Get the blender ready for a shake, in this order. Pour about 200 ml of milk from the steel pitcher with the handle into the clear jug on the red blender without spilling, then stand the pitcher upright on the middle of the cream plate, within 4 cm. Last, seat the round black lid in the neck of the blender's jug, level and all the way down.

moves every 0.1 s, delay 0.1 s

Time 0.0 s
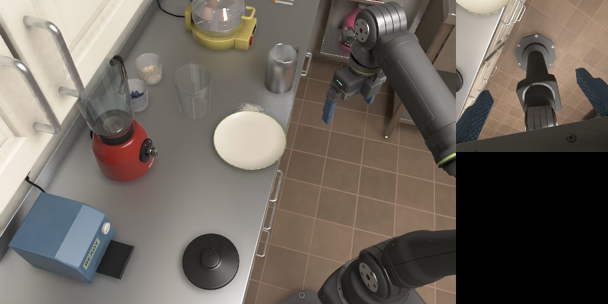C555 R566676398500600500587500549110

hold
R500500501
R499501502
R497504510502501501500
R494508520505503501500
R490513530507505501500
R485517538510506502500
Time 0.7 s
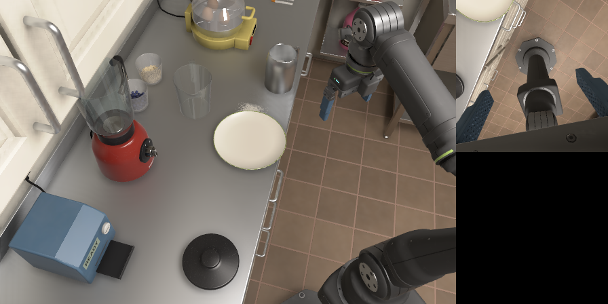C555 R564677402499600503588499547110

R482520542513507503500
R480521538514507504500
R479521532515508504500
R478521527516509504500
R478520522516509504500
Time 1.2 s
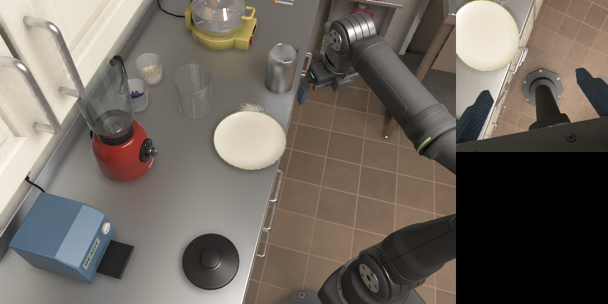C555 R555688422497597526594494534110

R479522520516509504500
R480524521517509504500
R483525523516508504500
R484526527516508504500
R487527531515508504500
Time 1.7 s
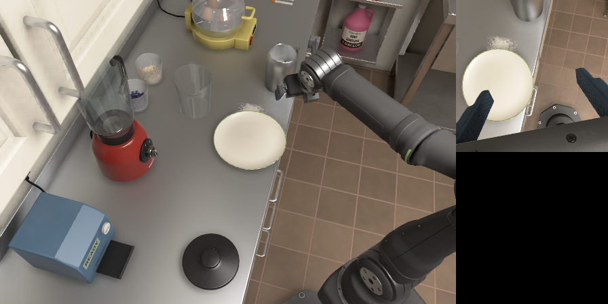C555 R545701435498585553598492516110

R489529537514507504500
R493529540512507503500
R495527542511506503500
R497527545511505503500
R499526545510505502500
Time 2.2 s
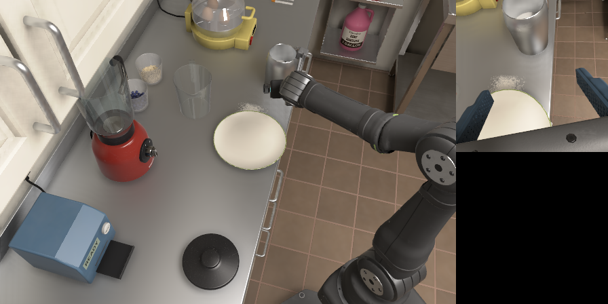C555 R540716455502570572600496501110

R500525544508505502500
R500523540507504502500
R500516532506503501500
R500510521504502500500
R500505510
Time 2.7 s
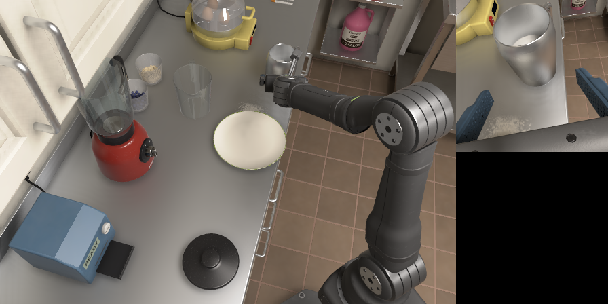C555 R540729477506559580600500492110

R500501504501500500500
hold
hold
R501500500
R501501502
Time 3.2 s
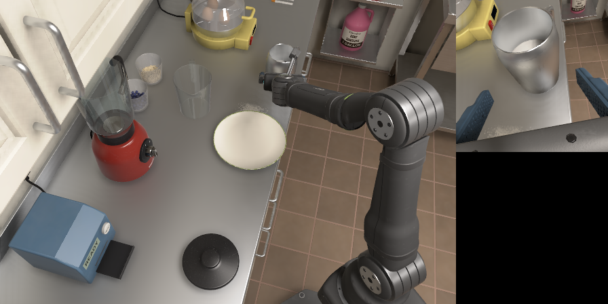C555 R540730480507558581600500492110

R501502507
R501504517
R502507525
R502509529
R502510528
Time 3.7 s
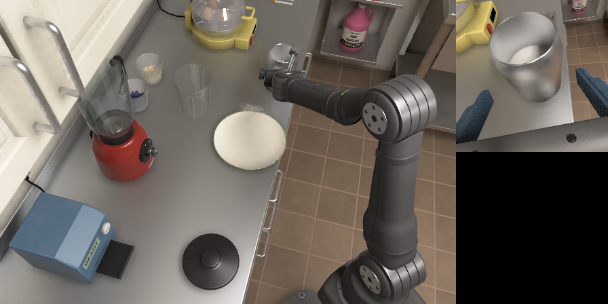C555 R541732487507558581600500492110

R502510525
R501509520
R502508518
R501507515
R500504509
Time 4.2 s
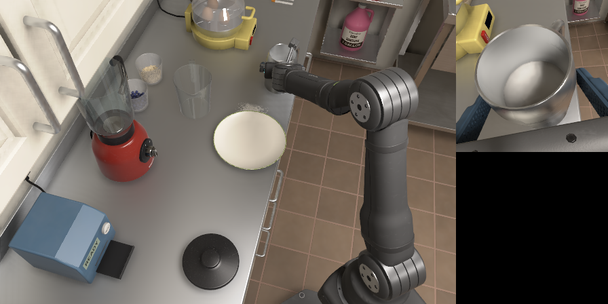C555 R542737499507558581600500492110

R500503504
hold
hold
R500500500501500500460
R500500500501500500460
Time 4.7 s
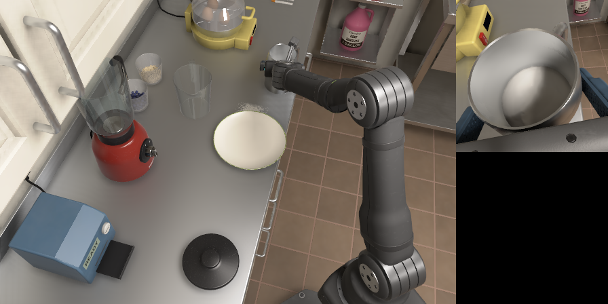C555 R542739502507558581600500492110

R500500500500500501460
hold
R500500500500500500460
R500500500500500500490
R500500500500500500490
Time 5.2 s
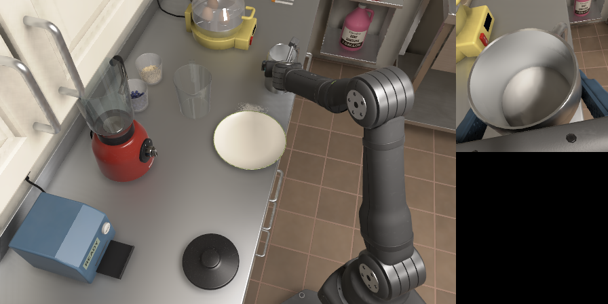C555 R542739502507557582600500492100

R500499500500500500490
R500497500
R500490500
R500482500
R500475500
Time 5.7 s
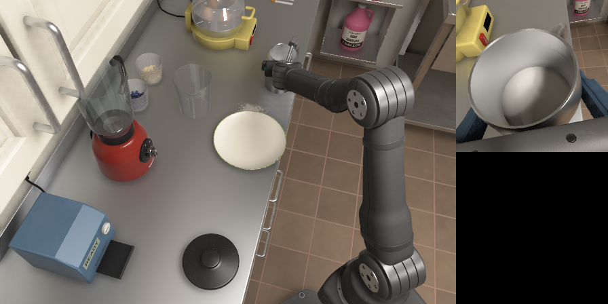C555 R542738502507558581600500492100

R500471500
R500472499
R500478499
R499487500
R499492500
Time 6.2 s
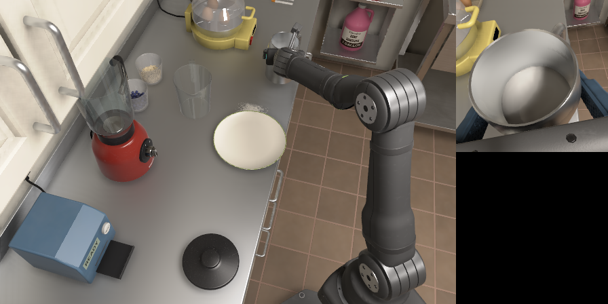C555 R542725502507558581600500492099

hold
hold
hold
R499498499
R497496498501499499500
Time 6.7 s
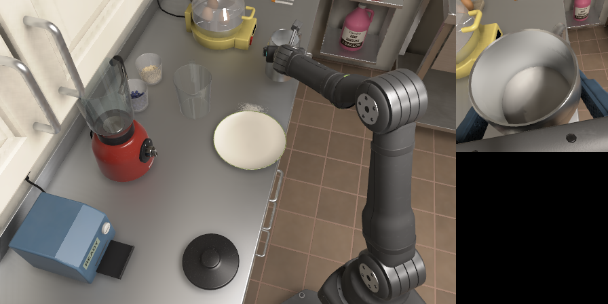C555 R542724502507558581600500492099

R490491496501497498500
R483486492502495498500
R473479488502493497500
R466474485502491496500
R461472484503490495500
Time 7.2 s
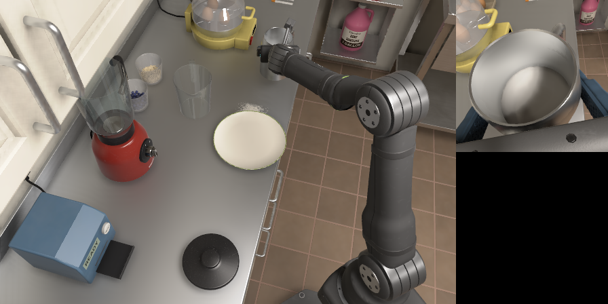C555 R535718499503556583600497499099

R461472483503489495500
R459471482503488495500
R459472483503489495500
R458474482504489495500
R457473481504488495500
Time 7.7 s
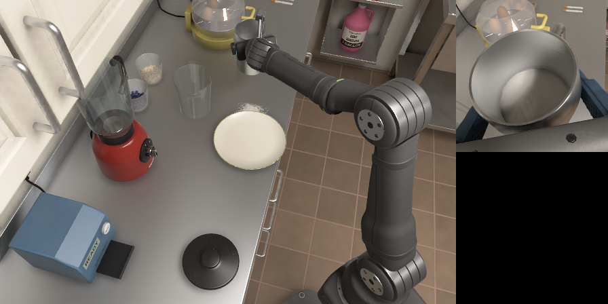C555 R512704490491553584597487519099

R456473480503487495500
R457474481503487495500
R459474481504488495500
R458474480504488495500
R459476479503488494500
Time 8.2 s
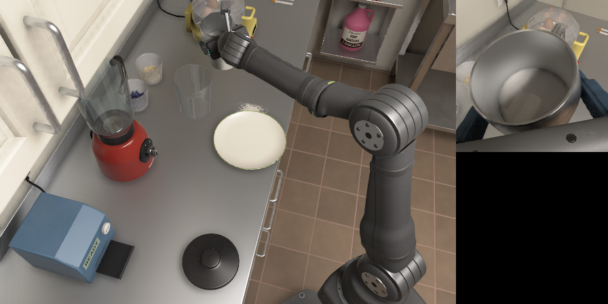C555 R488690480476550583589476540099

R458476478503487494500
R459477478504487495500
R460477478504487495500
R460477476504487494500
R460476474504486494500
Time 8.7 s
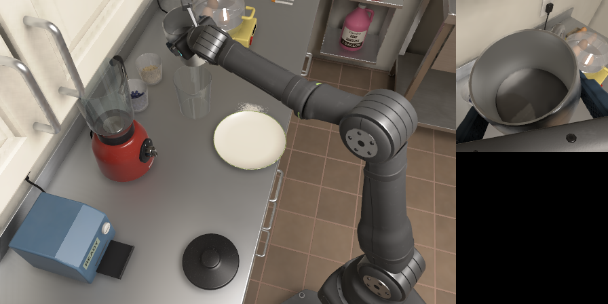C555 R466678469462549578574465558099

R462476473504486494500
R464476474505488494500
R469477474507491493500
R475477475510493492500
R480475476511496492500
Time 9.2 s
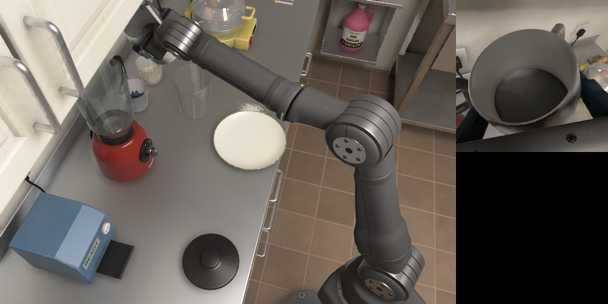C555 R445666455451549572553451569099

R482477477512499492500
R484481477512500493500
R485485478512500493500
R489490483510500494500
R491495487507499496500
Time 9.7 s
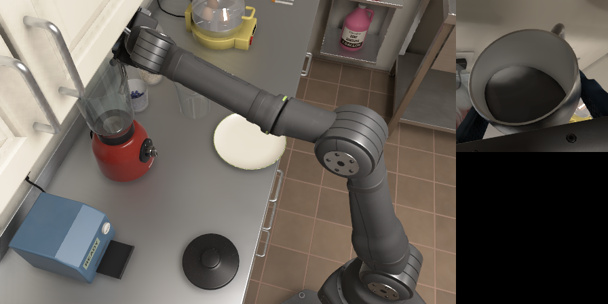C555 R435656442456541580542430558099

R495497493504499498500
R498498497503500499500
hold
hold
hold
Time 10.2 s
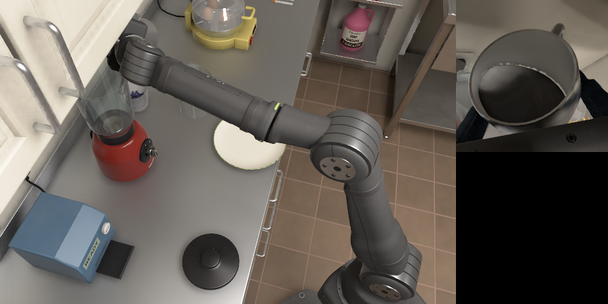C555 R432655439458537583538425553099

hold
hold
hold
hold
hold
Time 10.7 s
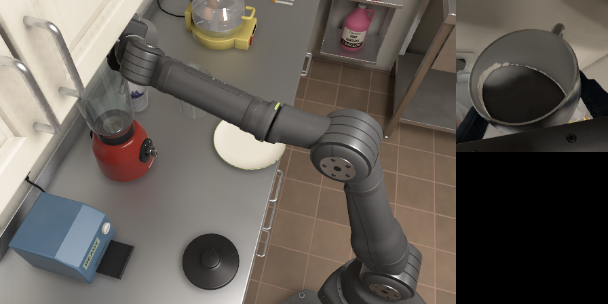C555 R433655439458537583539425553099

hold
hold
hold
hold
hold
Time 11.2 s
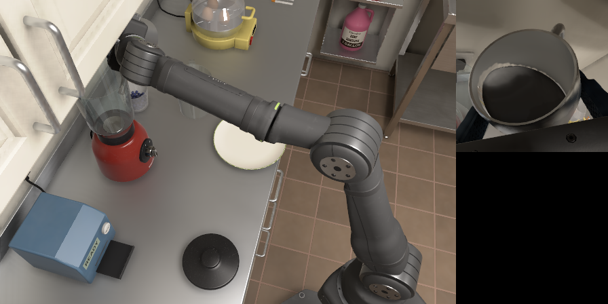C555 R433655439458537583539425553099

hold
hold
hold
hold
hold
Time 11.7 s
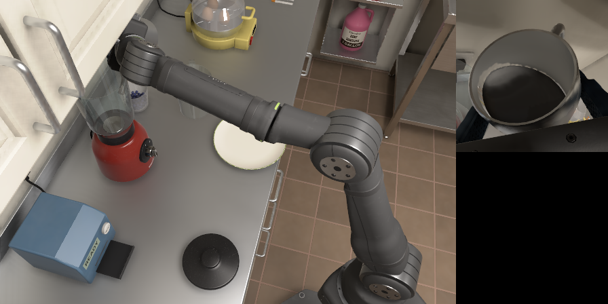C555 R433655439458537583539425553099

hold
hold
hold
hold
R500497499502500499500
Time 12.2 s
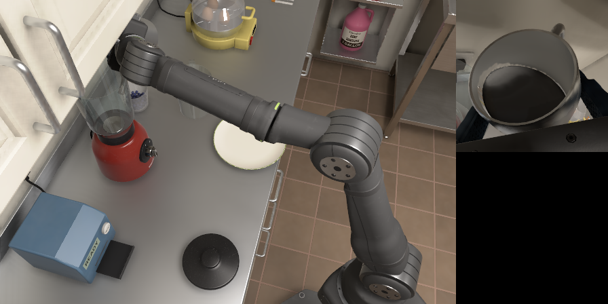C555 R433655439458537583539425553099

R499497497503500498500
R497496494505500497500
R495495491508499496500
R493495490509499495500
R493495490509500495500
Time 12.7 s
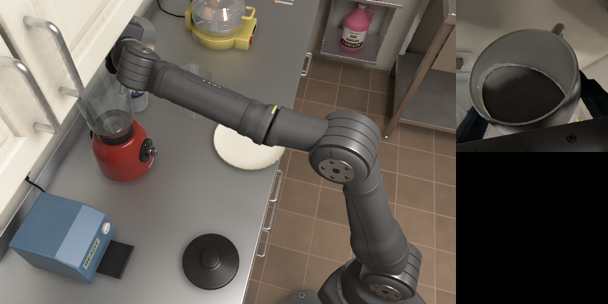C555 R431654436459533585535420549099

R495496492508500496500
R498496496506499496500
R499497499505499496500
R499497499506500497500
R500498499506500497500
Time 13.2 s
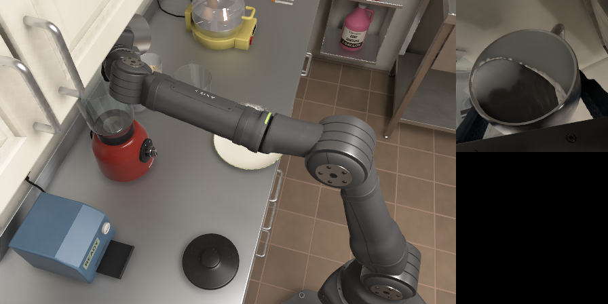C555 R429652433461526588527412539099

R500498499505500497500
R500498499505500497500
R499498499505500497500
R500497499505500497500
R500497499505500497500
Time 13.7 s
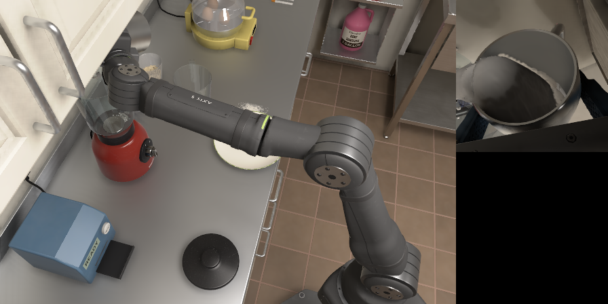C555 R428652433462521590522407531099

R500497499505500497500
R500498499505500497500
R500498499505500497500
R499498499505500498500
R499498499
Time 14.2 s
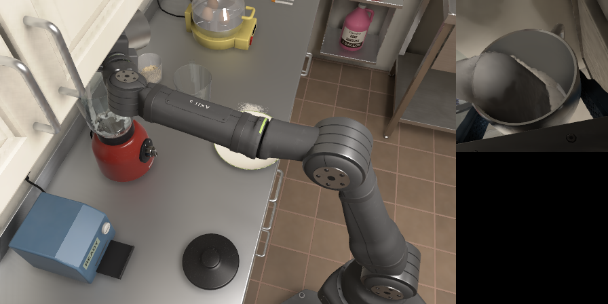C555 R428651433463516592517404523099

R500498499502500499500
R501498500
hold
hold
hold
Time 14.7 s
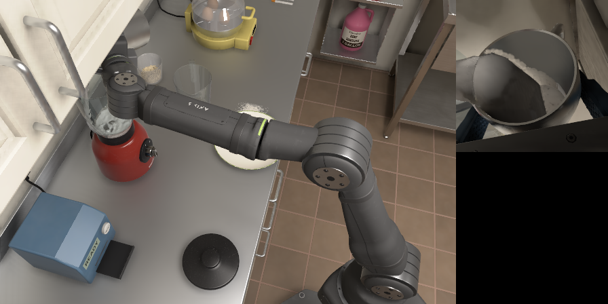C555 R428651432463514592515403521099

hold
hold
hold
hold
hold
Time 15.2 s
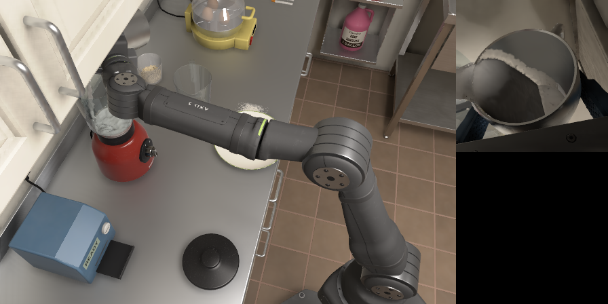C555 R428651432463514592515403521099

hold
R500499500499500501500
R501500501496500503500
R502501502492500506500
R503501503489500508500
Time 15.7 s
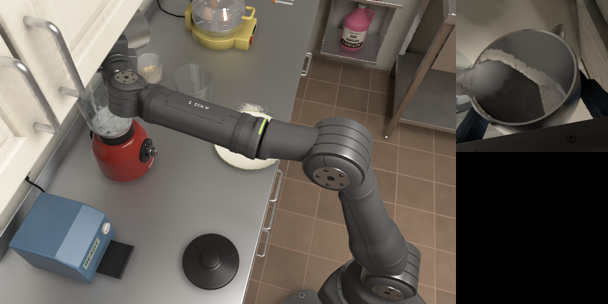C555 R428651433463516591517404524099

R503502505489500508500
R504502506490500507500
R503502504494500505500
R502500502497500503500
hold
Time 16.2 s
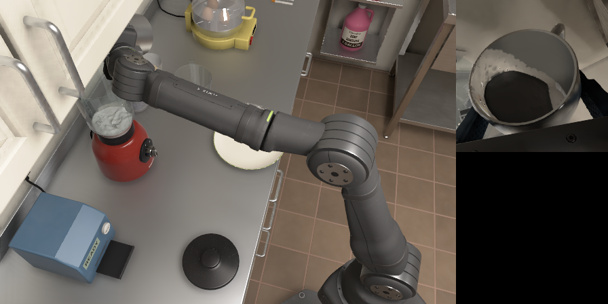C555 R430653435460528587530414542099

hold
hold
hold
hold
hold
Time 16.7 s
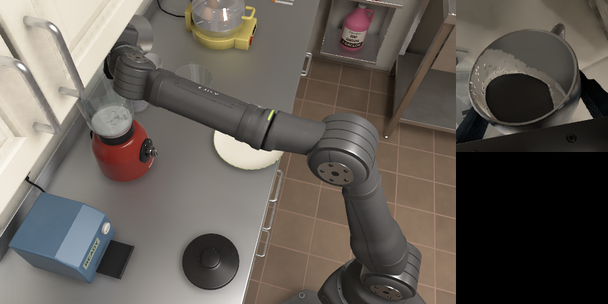C555 R430653435459529587531415543099

hold
hold
hold
hold
hold
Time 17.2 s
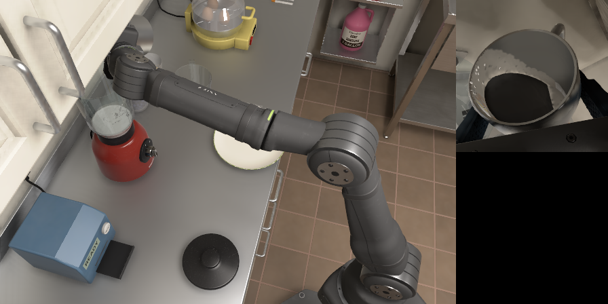C555 R430653435459529587531415543099

hold
hold
hold
hold
hold
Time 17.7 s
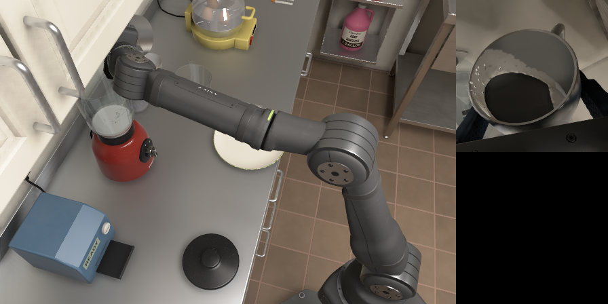C555 R430653435459529587531415543099

hold
hold
hold
R500498499503500499500
R499497497506500496500
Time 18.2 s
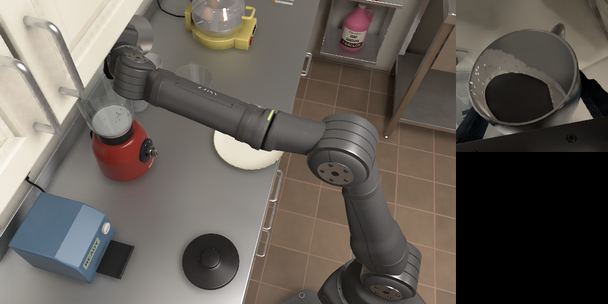C555 R430653435459529587531415543099

R498496496508500494500
R497496496509500494500
R497497495510500494500
R497497496509500494500
R498496497508500495500
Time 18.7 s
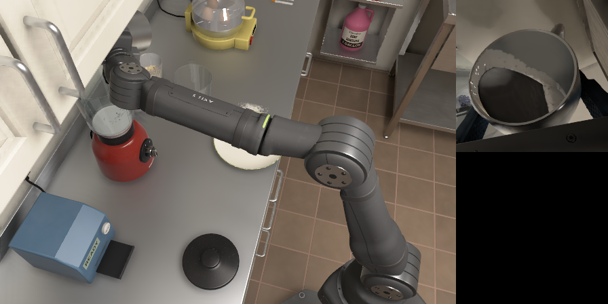C555 R429652433462521590522407530099

R499497498507500496500
R500497498506500496500
R500498500505500497500
hold
hold
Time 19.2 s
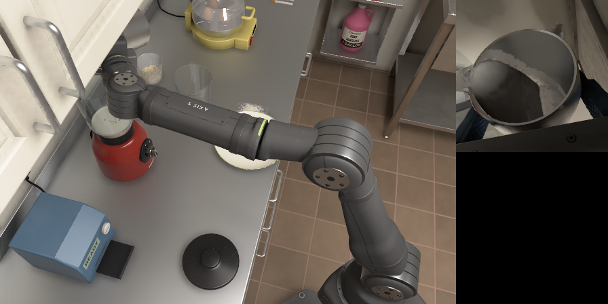C555 R428651432463513592514403520099

hold
hold
R500499500500500501500
R501500500497500503500
R502501501494500504500
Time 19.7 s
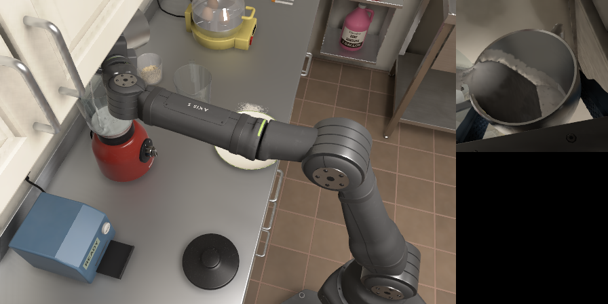C555 R428651432463513592514403520099

R502501503491500506500
R502502504489500508500
R504501505489500508500
R504501505491500507500
R503501504494500505500
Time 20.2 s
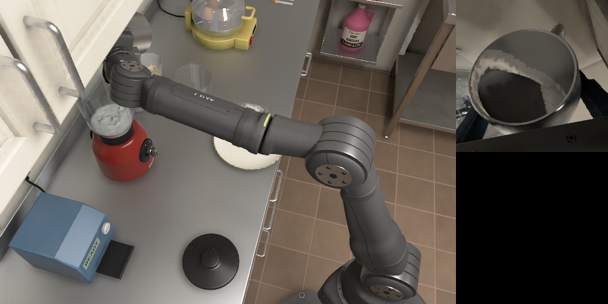C555 R429652434461525588526411537099

hold
R501499500500500500500
R500500500500500500500
hold
hold
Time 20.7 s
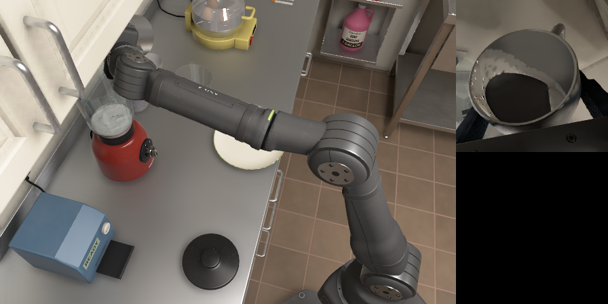C555 R430653435459529587531415543099

hold
hold
hold
hold
hold
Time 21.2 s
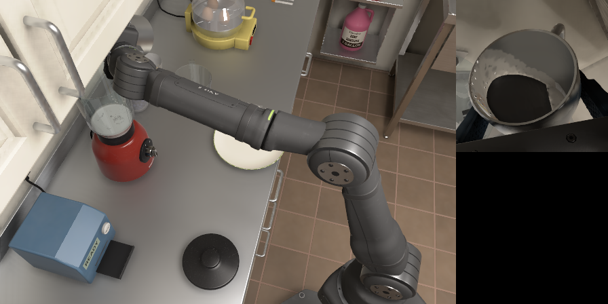C555 R430653435459529587531415543099

hold
hold
R501498501
R502499503499500501500
R506499508496500503500
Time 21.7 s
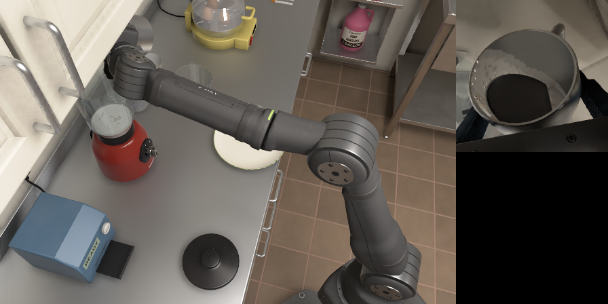C555 R430653435459529587531415543099

R510500514493500506500
R513502518490500508500
R515506522488501508500
R516510522487500509500
R516514522487500509500
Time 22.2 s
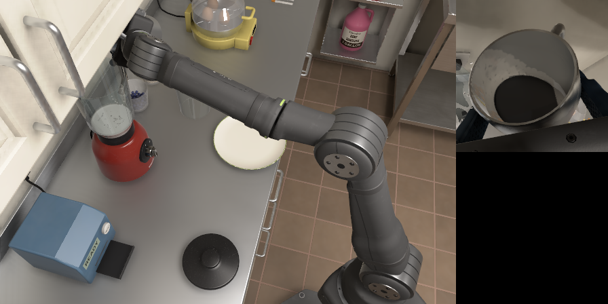C555 R436655443456538581540427556099

R517514521487500509500
R517514519488500509500
R524511514489498508500
R530510507490496506500
R538511502491495504500
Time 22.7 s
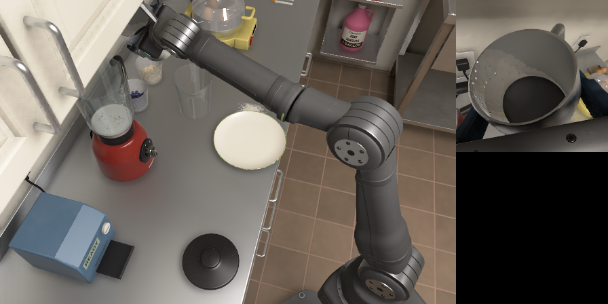C555 R445663453447548570550451572099

R540515497492494503500
R543520495493494503500
R541524494493495503500
R540528493493495503500
R537530492494495502500
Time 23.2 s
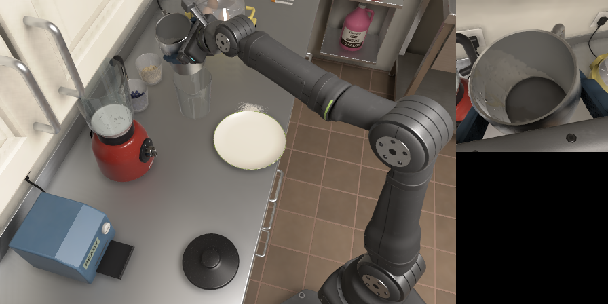C555 R467673452436554555545468583099

R536533492494495502500
R534533492494495502500
R534534491495495502500
R533533490495496503500
R532535491494496503500
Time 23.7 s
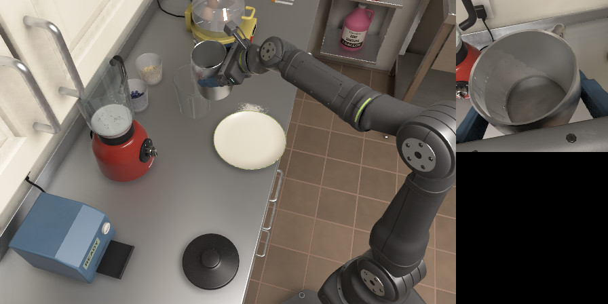C555 R486691447429556542537480591099

R532536490494495502500
R532536489494495502500
R533537487494495503500
R530536488495495503500
R526536489495496502500
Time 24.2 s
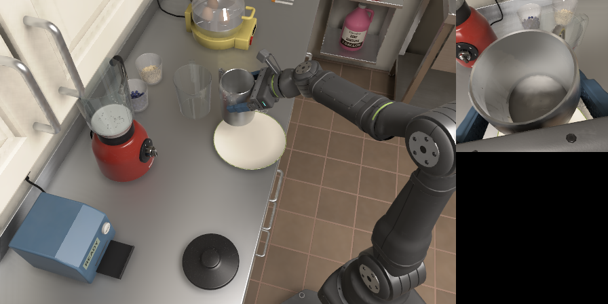C555 R504711440422556529530493595099

R518537492496497501500
R510534495498498501500
R504530498499499500500
R502523499
R501516500
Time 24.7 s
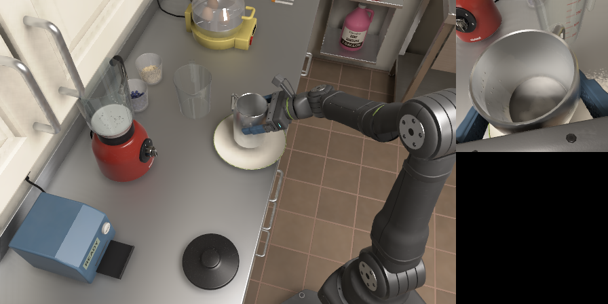C555 R512731436420555522525499597099

R501510500
R500505500
hold
hold
hold
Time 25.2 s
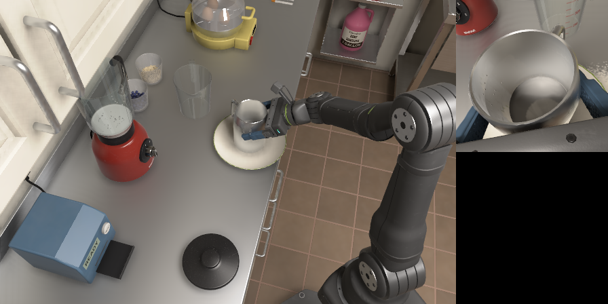C555 R512736436420556522525499597099

hold
R500500500499500501500
hold
hold
R499501500500500500514
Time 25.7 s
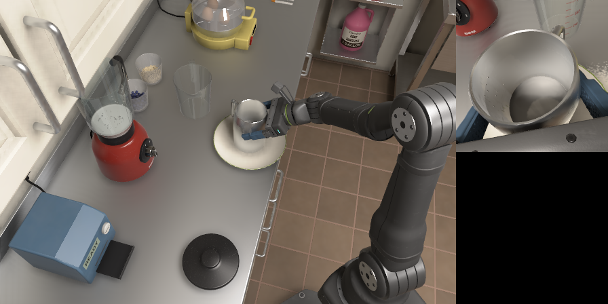C555 R512736437419555522525499597099

hold
R500501500499500500500
hold
hold
R501500499
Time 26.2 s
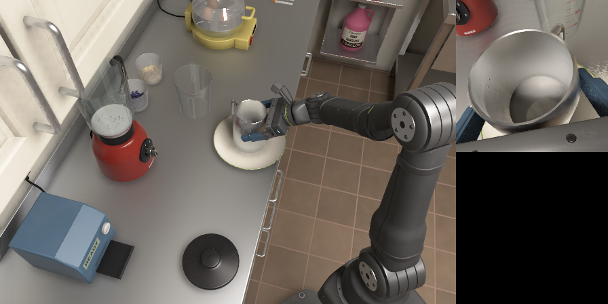C555 R512736437420555522526500597110

R503499499
R509498498
R515496496
R524493494
R530492492
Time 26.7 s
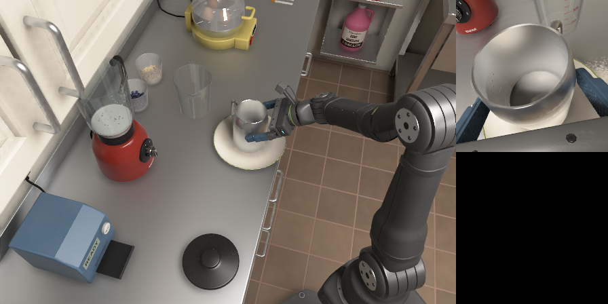C555 R516735435419555521525500597110

R531493488500499500500
R528495483500499500470
R519500475500498500500
R510506466500496500500
R500509459500495500500
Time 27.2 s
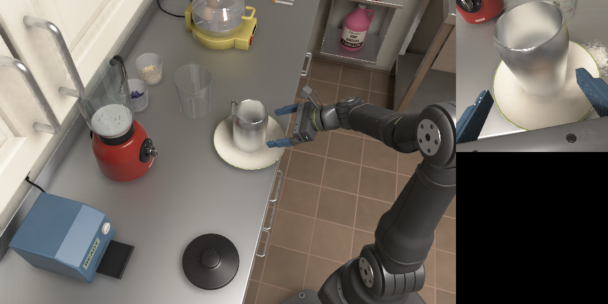C555 R530732427419555520524499597110

R493510455500494500500
R487510454499494500500
R482509454499494500500
R478506453500494500500
R477504455500494500500
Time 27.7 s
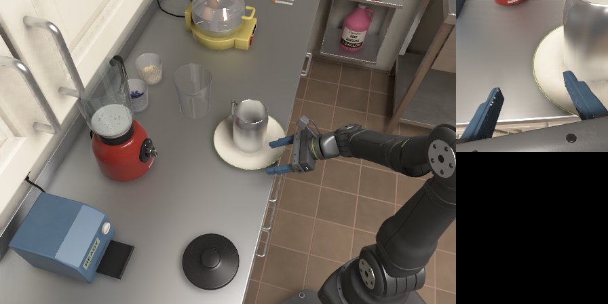C555 R525737403417555512514500599080

R474503456500494501500
R472502457500494501500
R471501456499493500500
R471500456499493501500
R471499457500494501500
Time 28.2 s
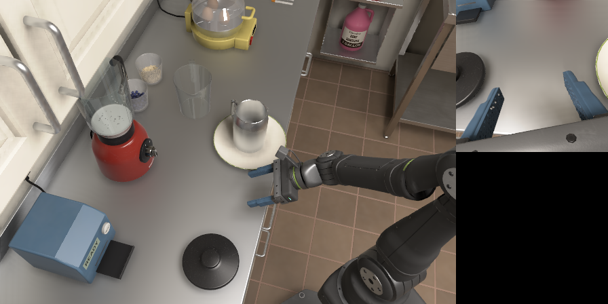C555 R511739379416555503503500600080

R471497457500494501500
R473496455500493501500
R475496455500492501500
R480495456499492500500
R484495457499492500500
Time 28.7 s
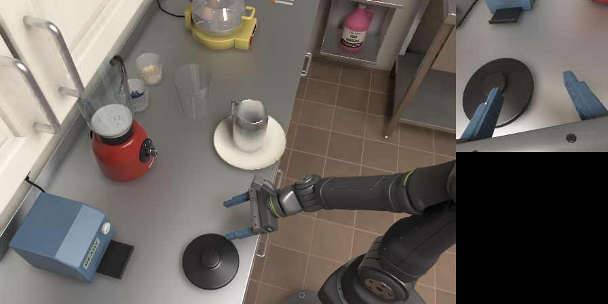C555 R496738355416553493491499600080

R489495464500493501500
R493497473500495501500
R497498484
R498499493
R499499498499499500500
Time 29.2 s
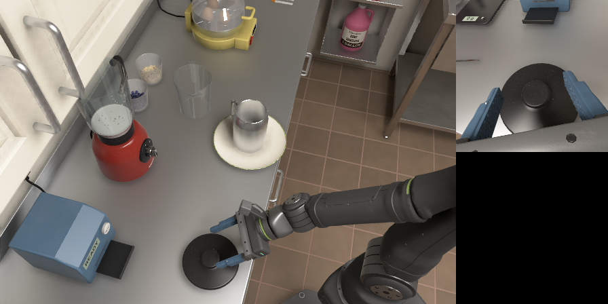C555 R490736339417553484481500598080

hold
hold
hold
R499502500
R498505500500500500485
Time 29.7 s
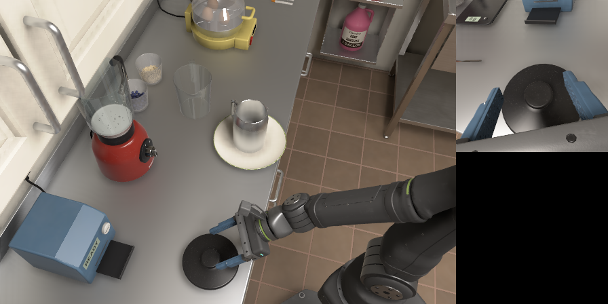C555 R490736338417553483481500598080

R494512499
R491519498
R490523498
R492521498
R495518499
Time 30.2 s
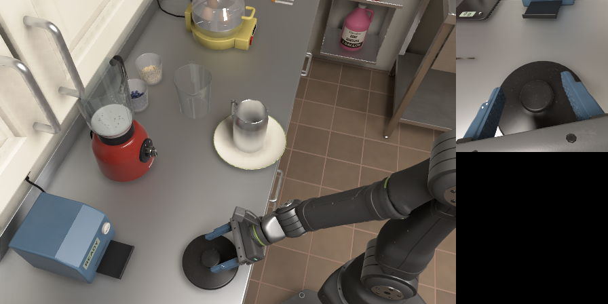C555 R486743337417553483480501598065

R498513499
R500507500
R500504500
hold
hold
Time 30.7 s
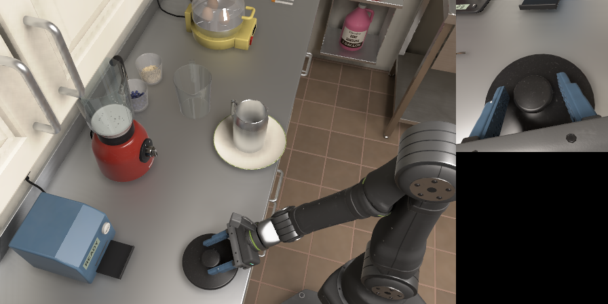C555 R485750337417553483481500598065

R500499500500500500460
R500500500500500500460
R500500500500500500460
R500500500500500500460
R500500500500500500490
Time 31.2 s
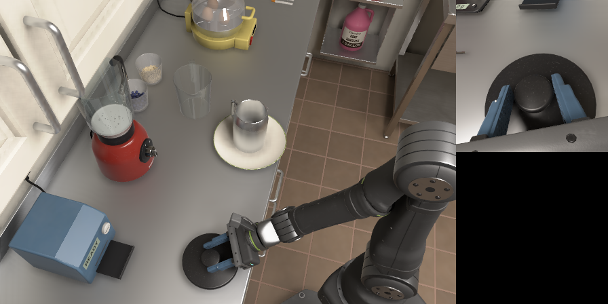C555 R485750337417553483481500598052

R500500500500500500490
R500499500500500500490
R500497500
R500494500
R500485500
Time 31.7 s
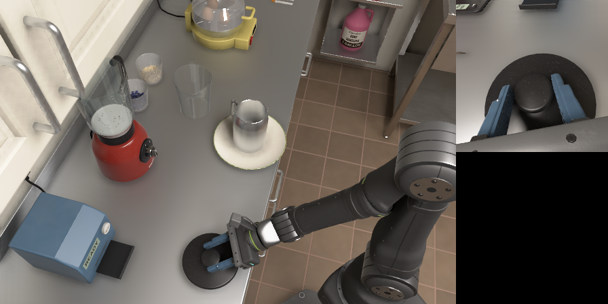C555 R485749337417553483481501598051

R500476500
R500471500
R500472500
R500481500
R500490500
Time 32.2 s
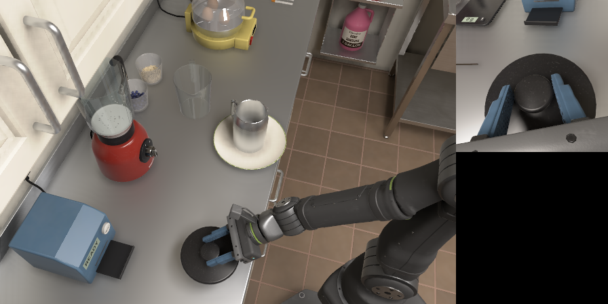C555 R485737337417553483481500598051

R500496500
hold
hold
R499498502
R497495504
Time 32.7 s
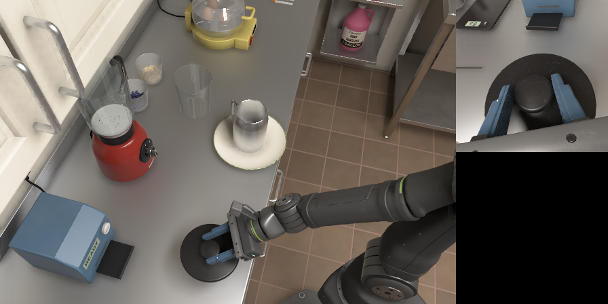C555 R485735337417553483481501598051

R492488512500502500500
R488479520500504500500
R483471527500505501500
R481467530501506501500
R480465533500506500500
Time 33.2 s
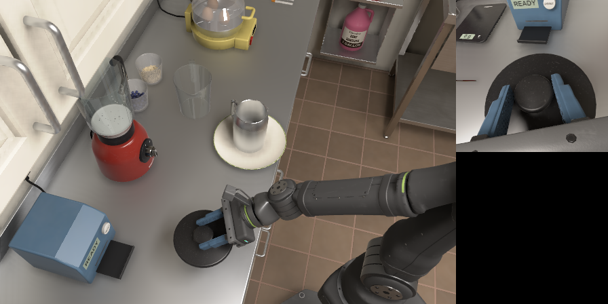C555 R480726345416553487485501599051

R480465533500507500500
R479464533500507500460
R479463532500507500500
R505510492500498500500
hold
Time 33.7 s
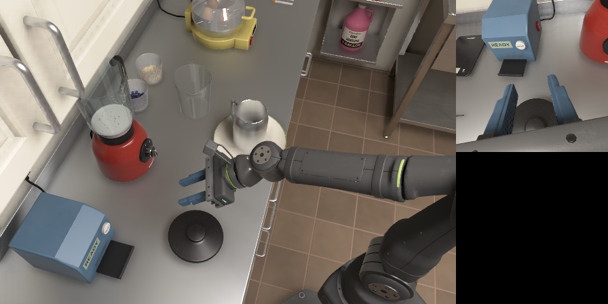C555 R469707363415553497497500600041

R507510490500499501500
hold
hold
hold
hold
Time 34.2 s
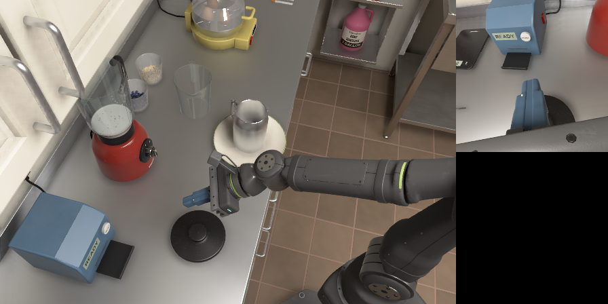C555 R473713358415553494493500600000

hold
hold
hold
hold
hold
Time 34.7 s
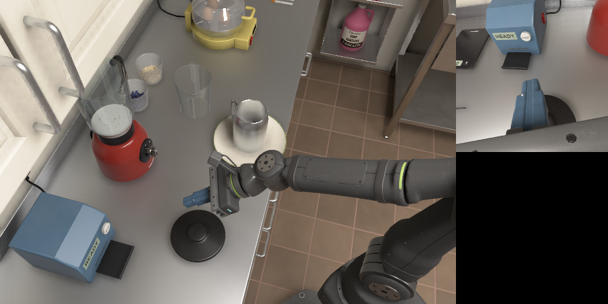C555 R473713358415553494493500600000

R500502500
R501507499500500500540
R502516498500500500540
R503525497500500500540
R504531497500500500540
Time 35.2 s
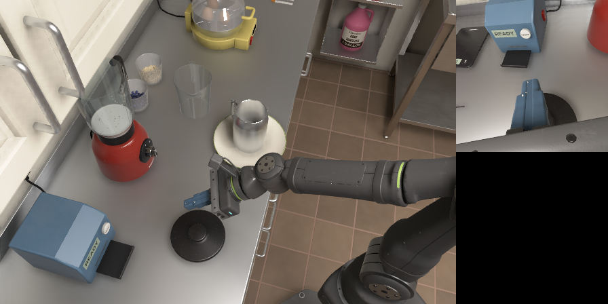C555 R473716357415553494493500600000

R505532496500500500540
R505534496500500500540
R504532497501499500530
R503531498
R502529498500500500500
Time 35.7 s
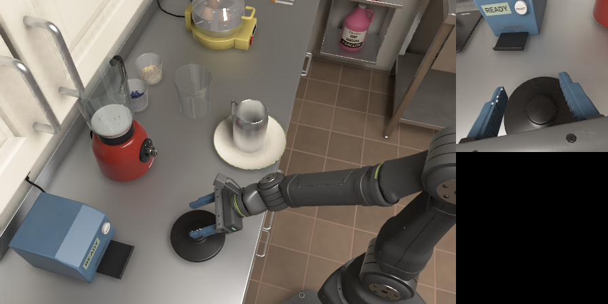C555 R475734355415553494492500600070

R501526499
R501523500
R500518500
R500514500
R500508500
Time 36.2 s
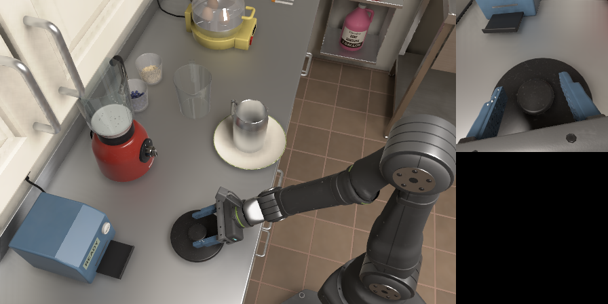C555 R476747355415553494492500600070

R500504500
hold
hold
R500500500500500500460
R500500500500500500460
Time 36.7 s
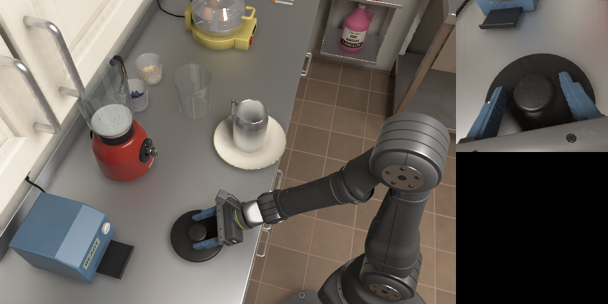C555 R476750355415553494492500600070

R500500500500500500460
hold
hold
R500500500500500500460
R500500500500500500490
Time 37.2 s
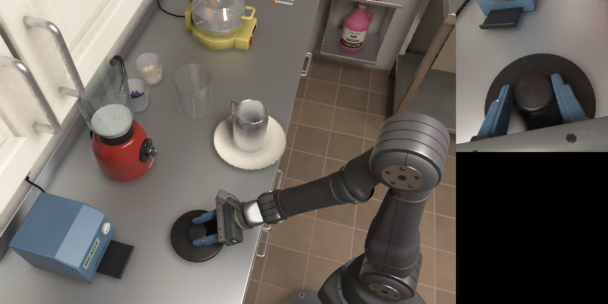C555 R476750355415553493492500600051

R500498500500500500490
R500494500500500500490
R500484500
R500475500
R500471500
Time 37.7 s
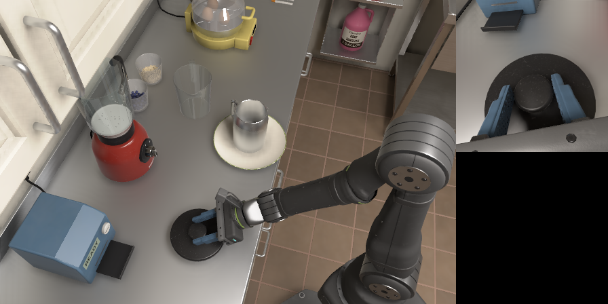C555 R476746355415553493492500600051

R500473500
R500480500
R500490500
hold
R500499500
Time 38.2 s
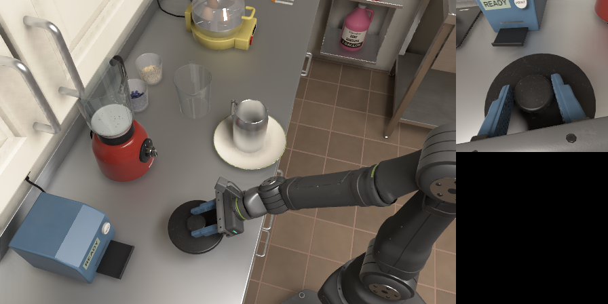C555 R476735355415553494492500600051

hold
hold
R499498502
R498496505500501500500
R494488512500502500500
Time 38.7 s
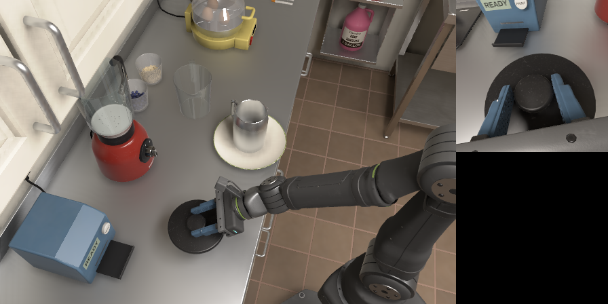C555 R476734355415553493492500600051

R489480521500503500500
R486472527500504500500
R484466532500505500500
R483462532500505500500
R483461529500505500500
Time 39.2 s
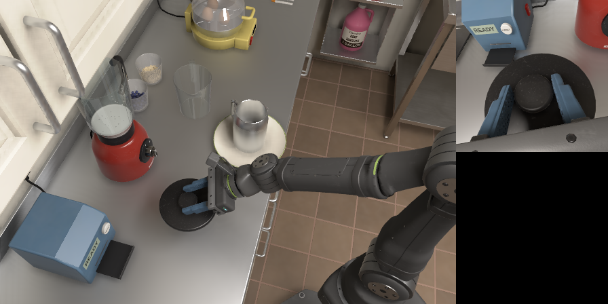C555 R471724365415553498497500600051

R484460526500505501500
R484459526500505501500
R485458523500505500500
R486457521500505500500
R488454521501506501500
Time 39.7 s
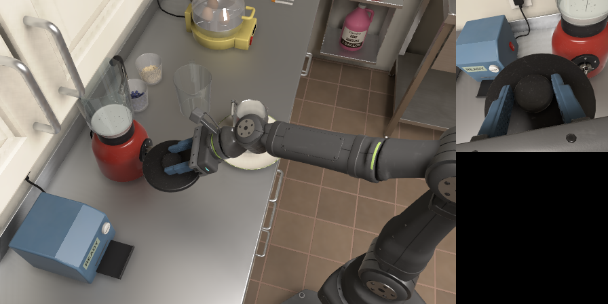C555 R461700382416553506507500600051

R489455519500506501500
R491454517500506500500
R492454517500506500500
R495454516500506501500
R496457515500506500500
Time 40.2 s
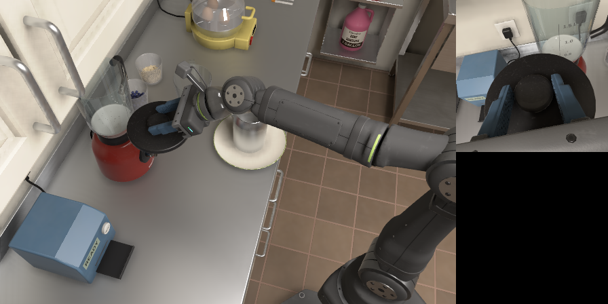C555 R456675392417553516518500598051

R492462515500506500500
R485472517500505500500
R476485518
R468494519
R462500519501500501500
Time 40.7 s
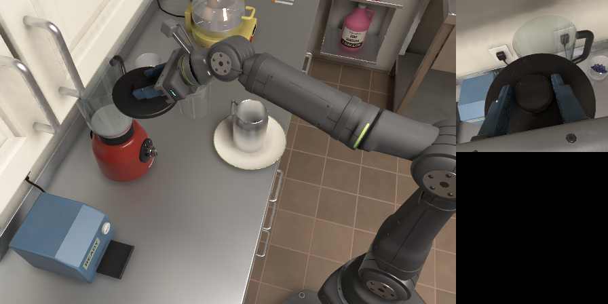C555 R450658401419553523527500596051

R462501519
R463501518
R465501517
R468501516
R472501514
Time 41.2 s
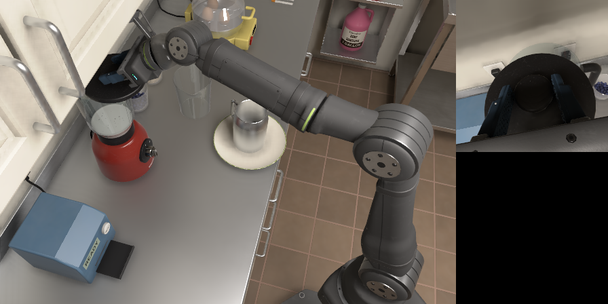C555 R430658412418553523527500596051

R479500510
R483500508
R491500505
R496500503
R499499501
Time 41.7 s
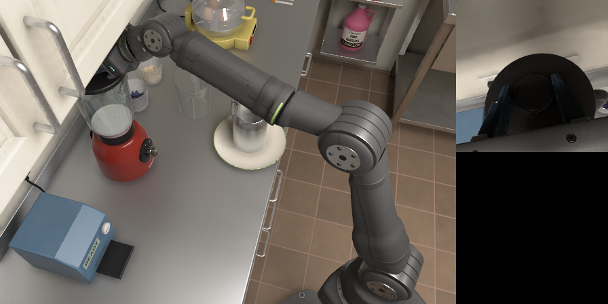C555 R419659418418553523527499596051

hold
hold
R500500500
hold
R500501500
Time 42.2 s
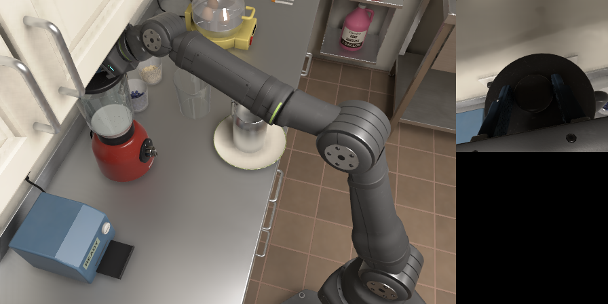C555 R418659418418552523527499596051

R500502500
R500505500
R499508500499500500500
R499509501
R500509501
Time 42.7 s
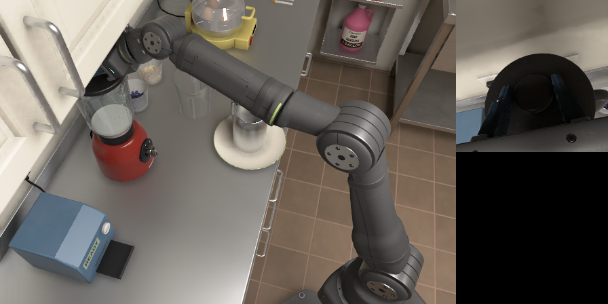C555 R418661418418553523527500596051

R501508500
R500506499
R500505500
R500506500
R500507500
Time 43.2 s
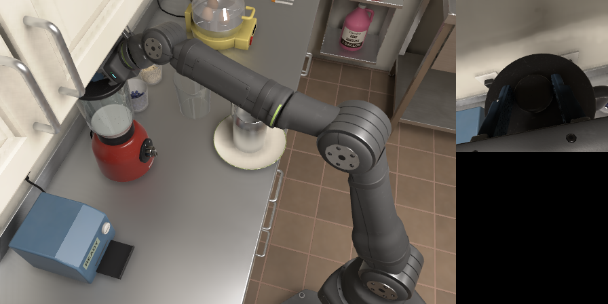C555 R418664418418552523527500596051

hold
hold
R499504500
R499501500500500498529
R500500500
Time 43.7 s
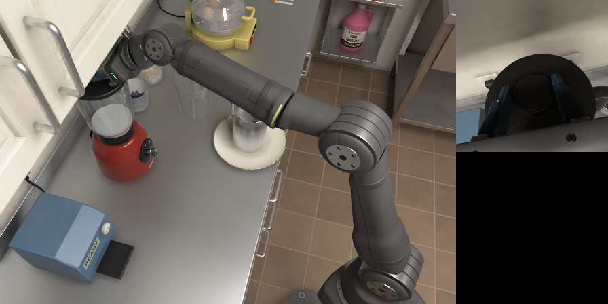C555 R418664418418552523527500596051

hold
hold
hold
hold
hold
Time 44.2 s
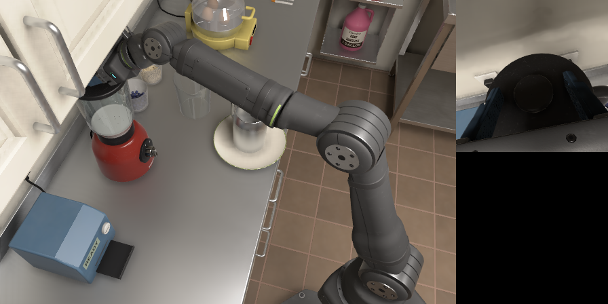C555 R418664418418553523527499596080

R501499500
R503498499
R509495498
R516492496
R525491493
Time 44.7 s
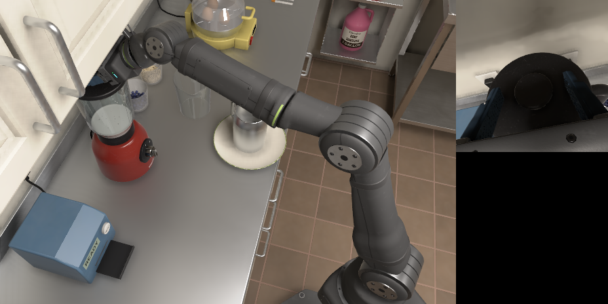C555 R420663418418553523527500596080

R532493491
R538496490
R541499490499500500500
R540499490
R533500491
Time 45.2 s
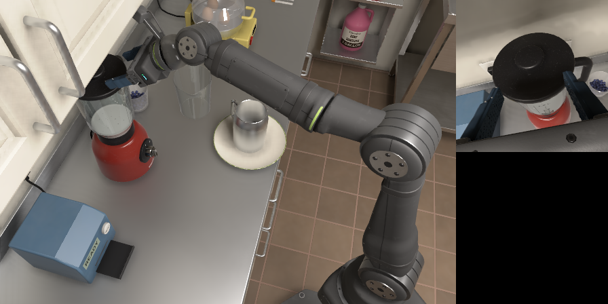C555 R438660412418552523527500596080

R521501495
R511500497
R503501499
hold
hold
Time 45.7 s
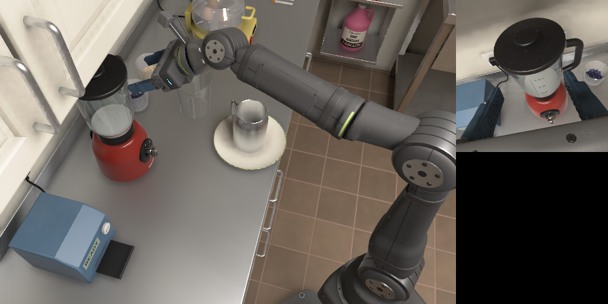C555 R448660409418553523527500596080

hold
hold
hold
hold
hold
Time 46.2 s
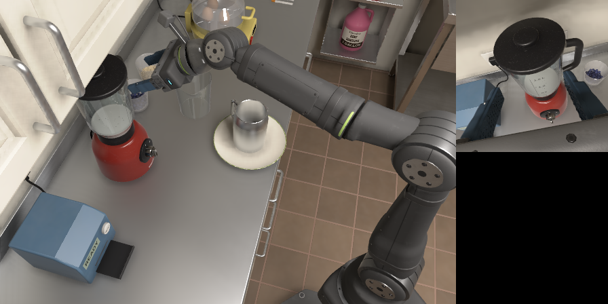C555 R448660410418553523527500596080

hold
hold
hold
hold
hold
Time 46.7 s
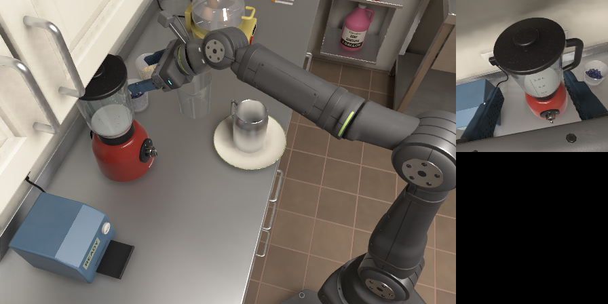C555 R448660410418553523527500596080

hold
hold
hold
hold
hold
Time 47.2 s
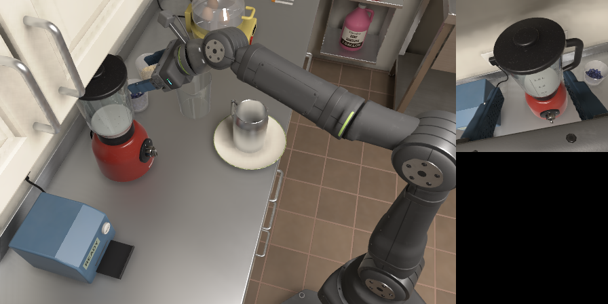C555 R448660410418553523527500596080

done
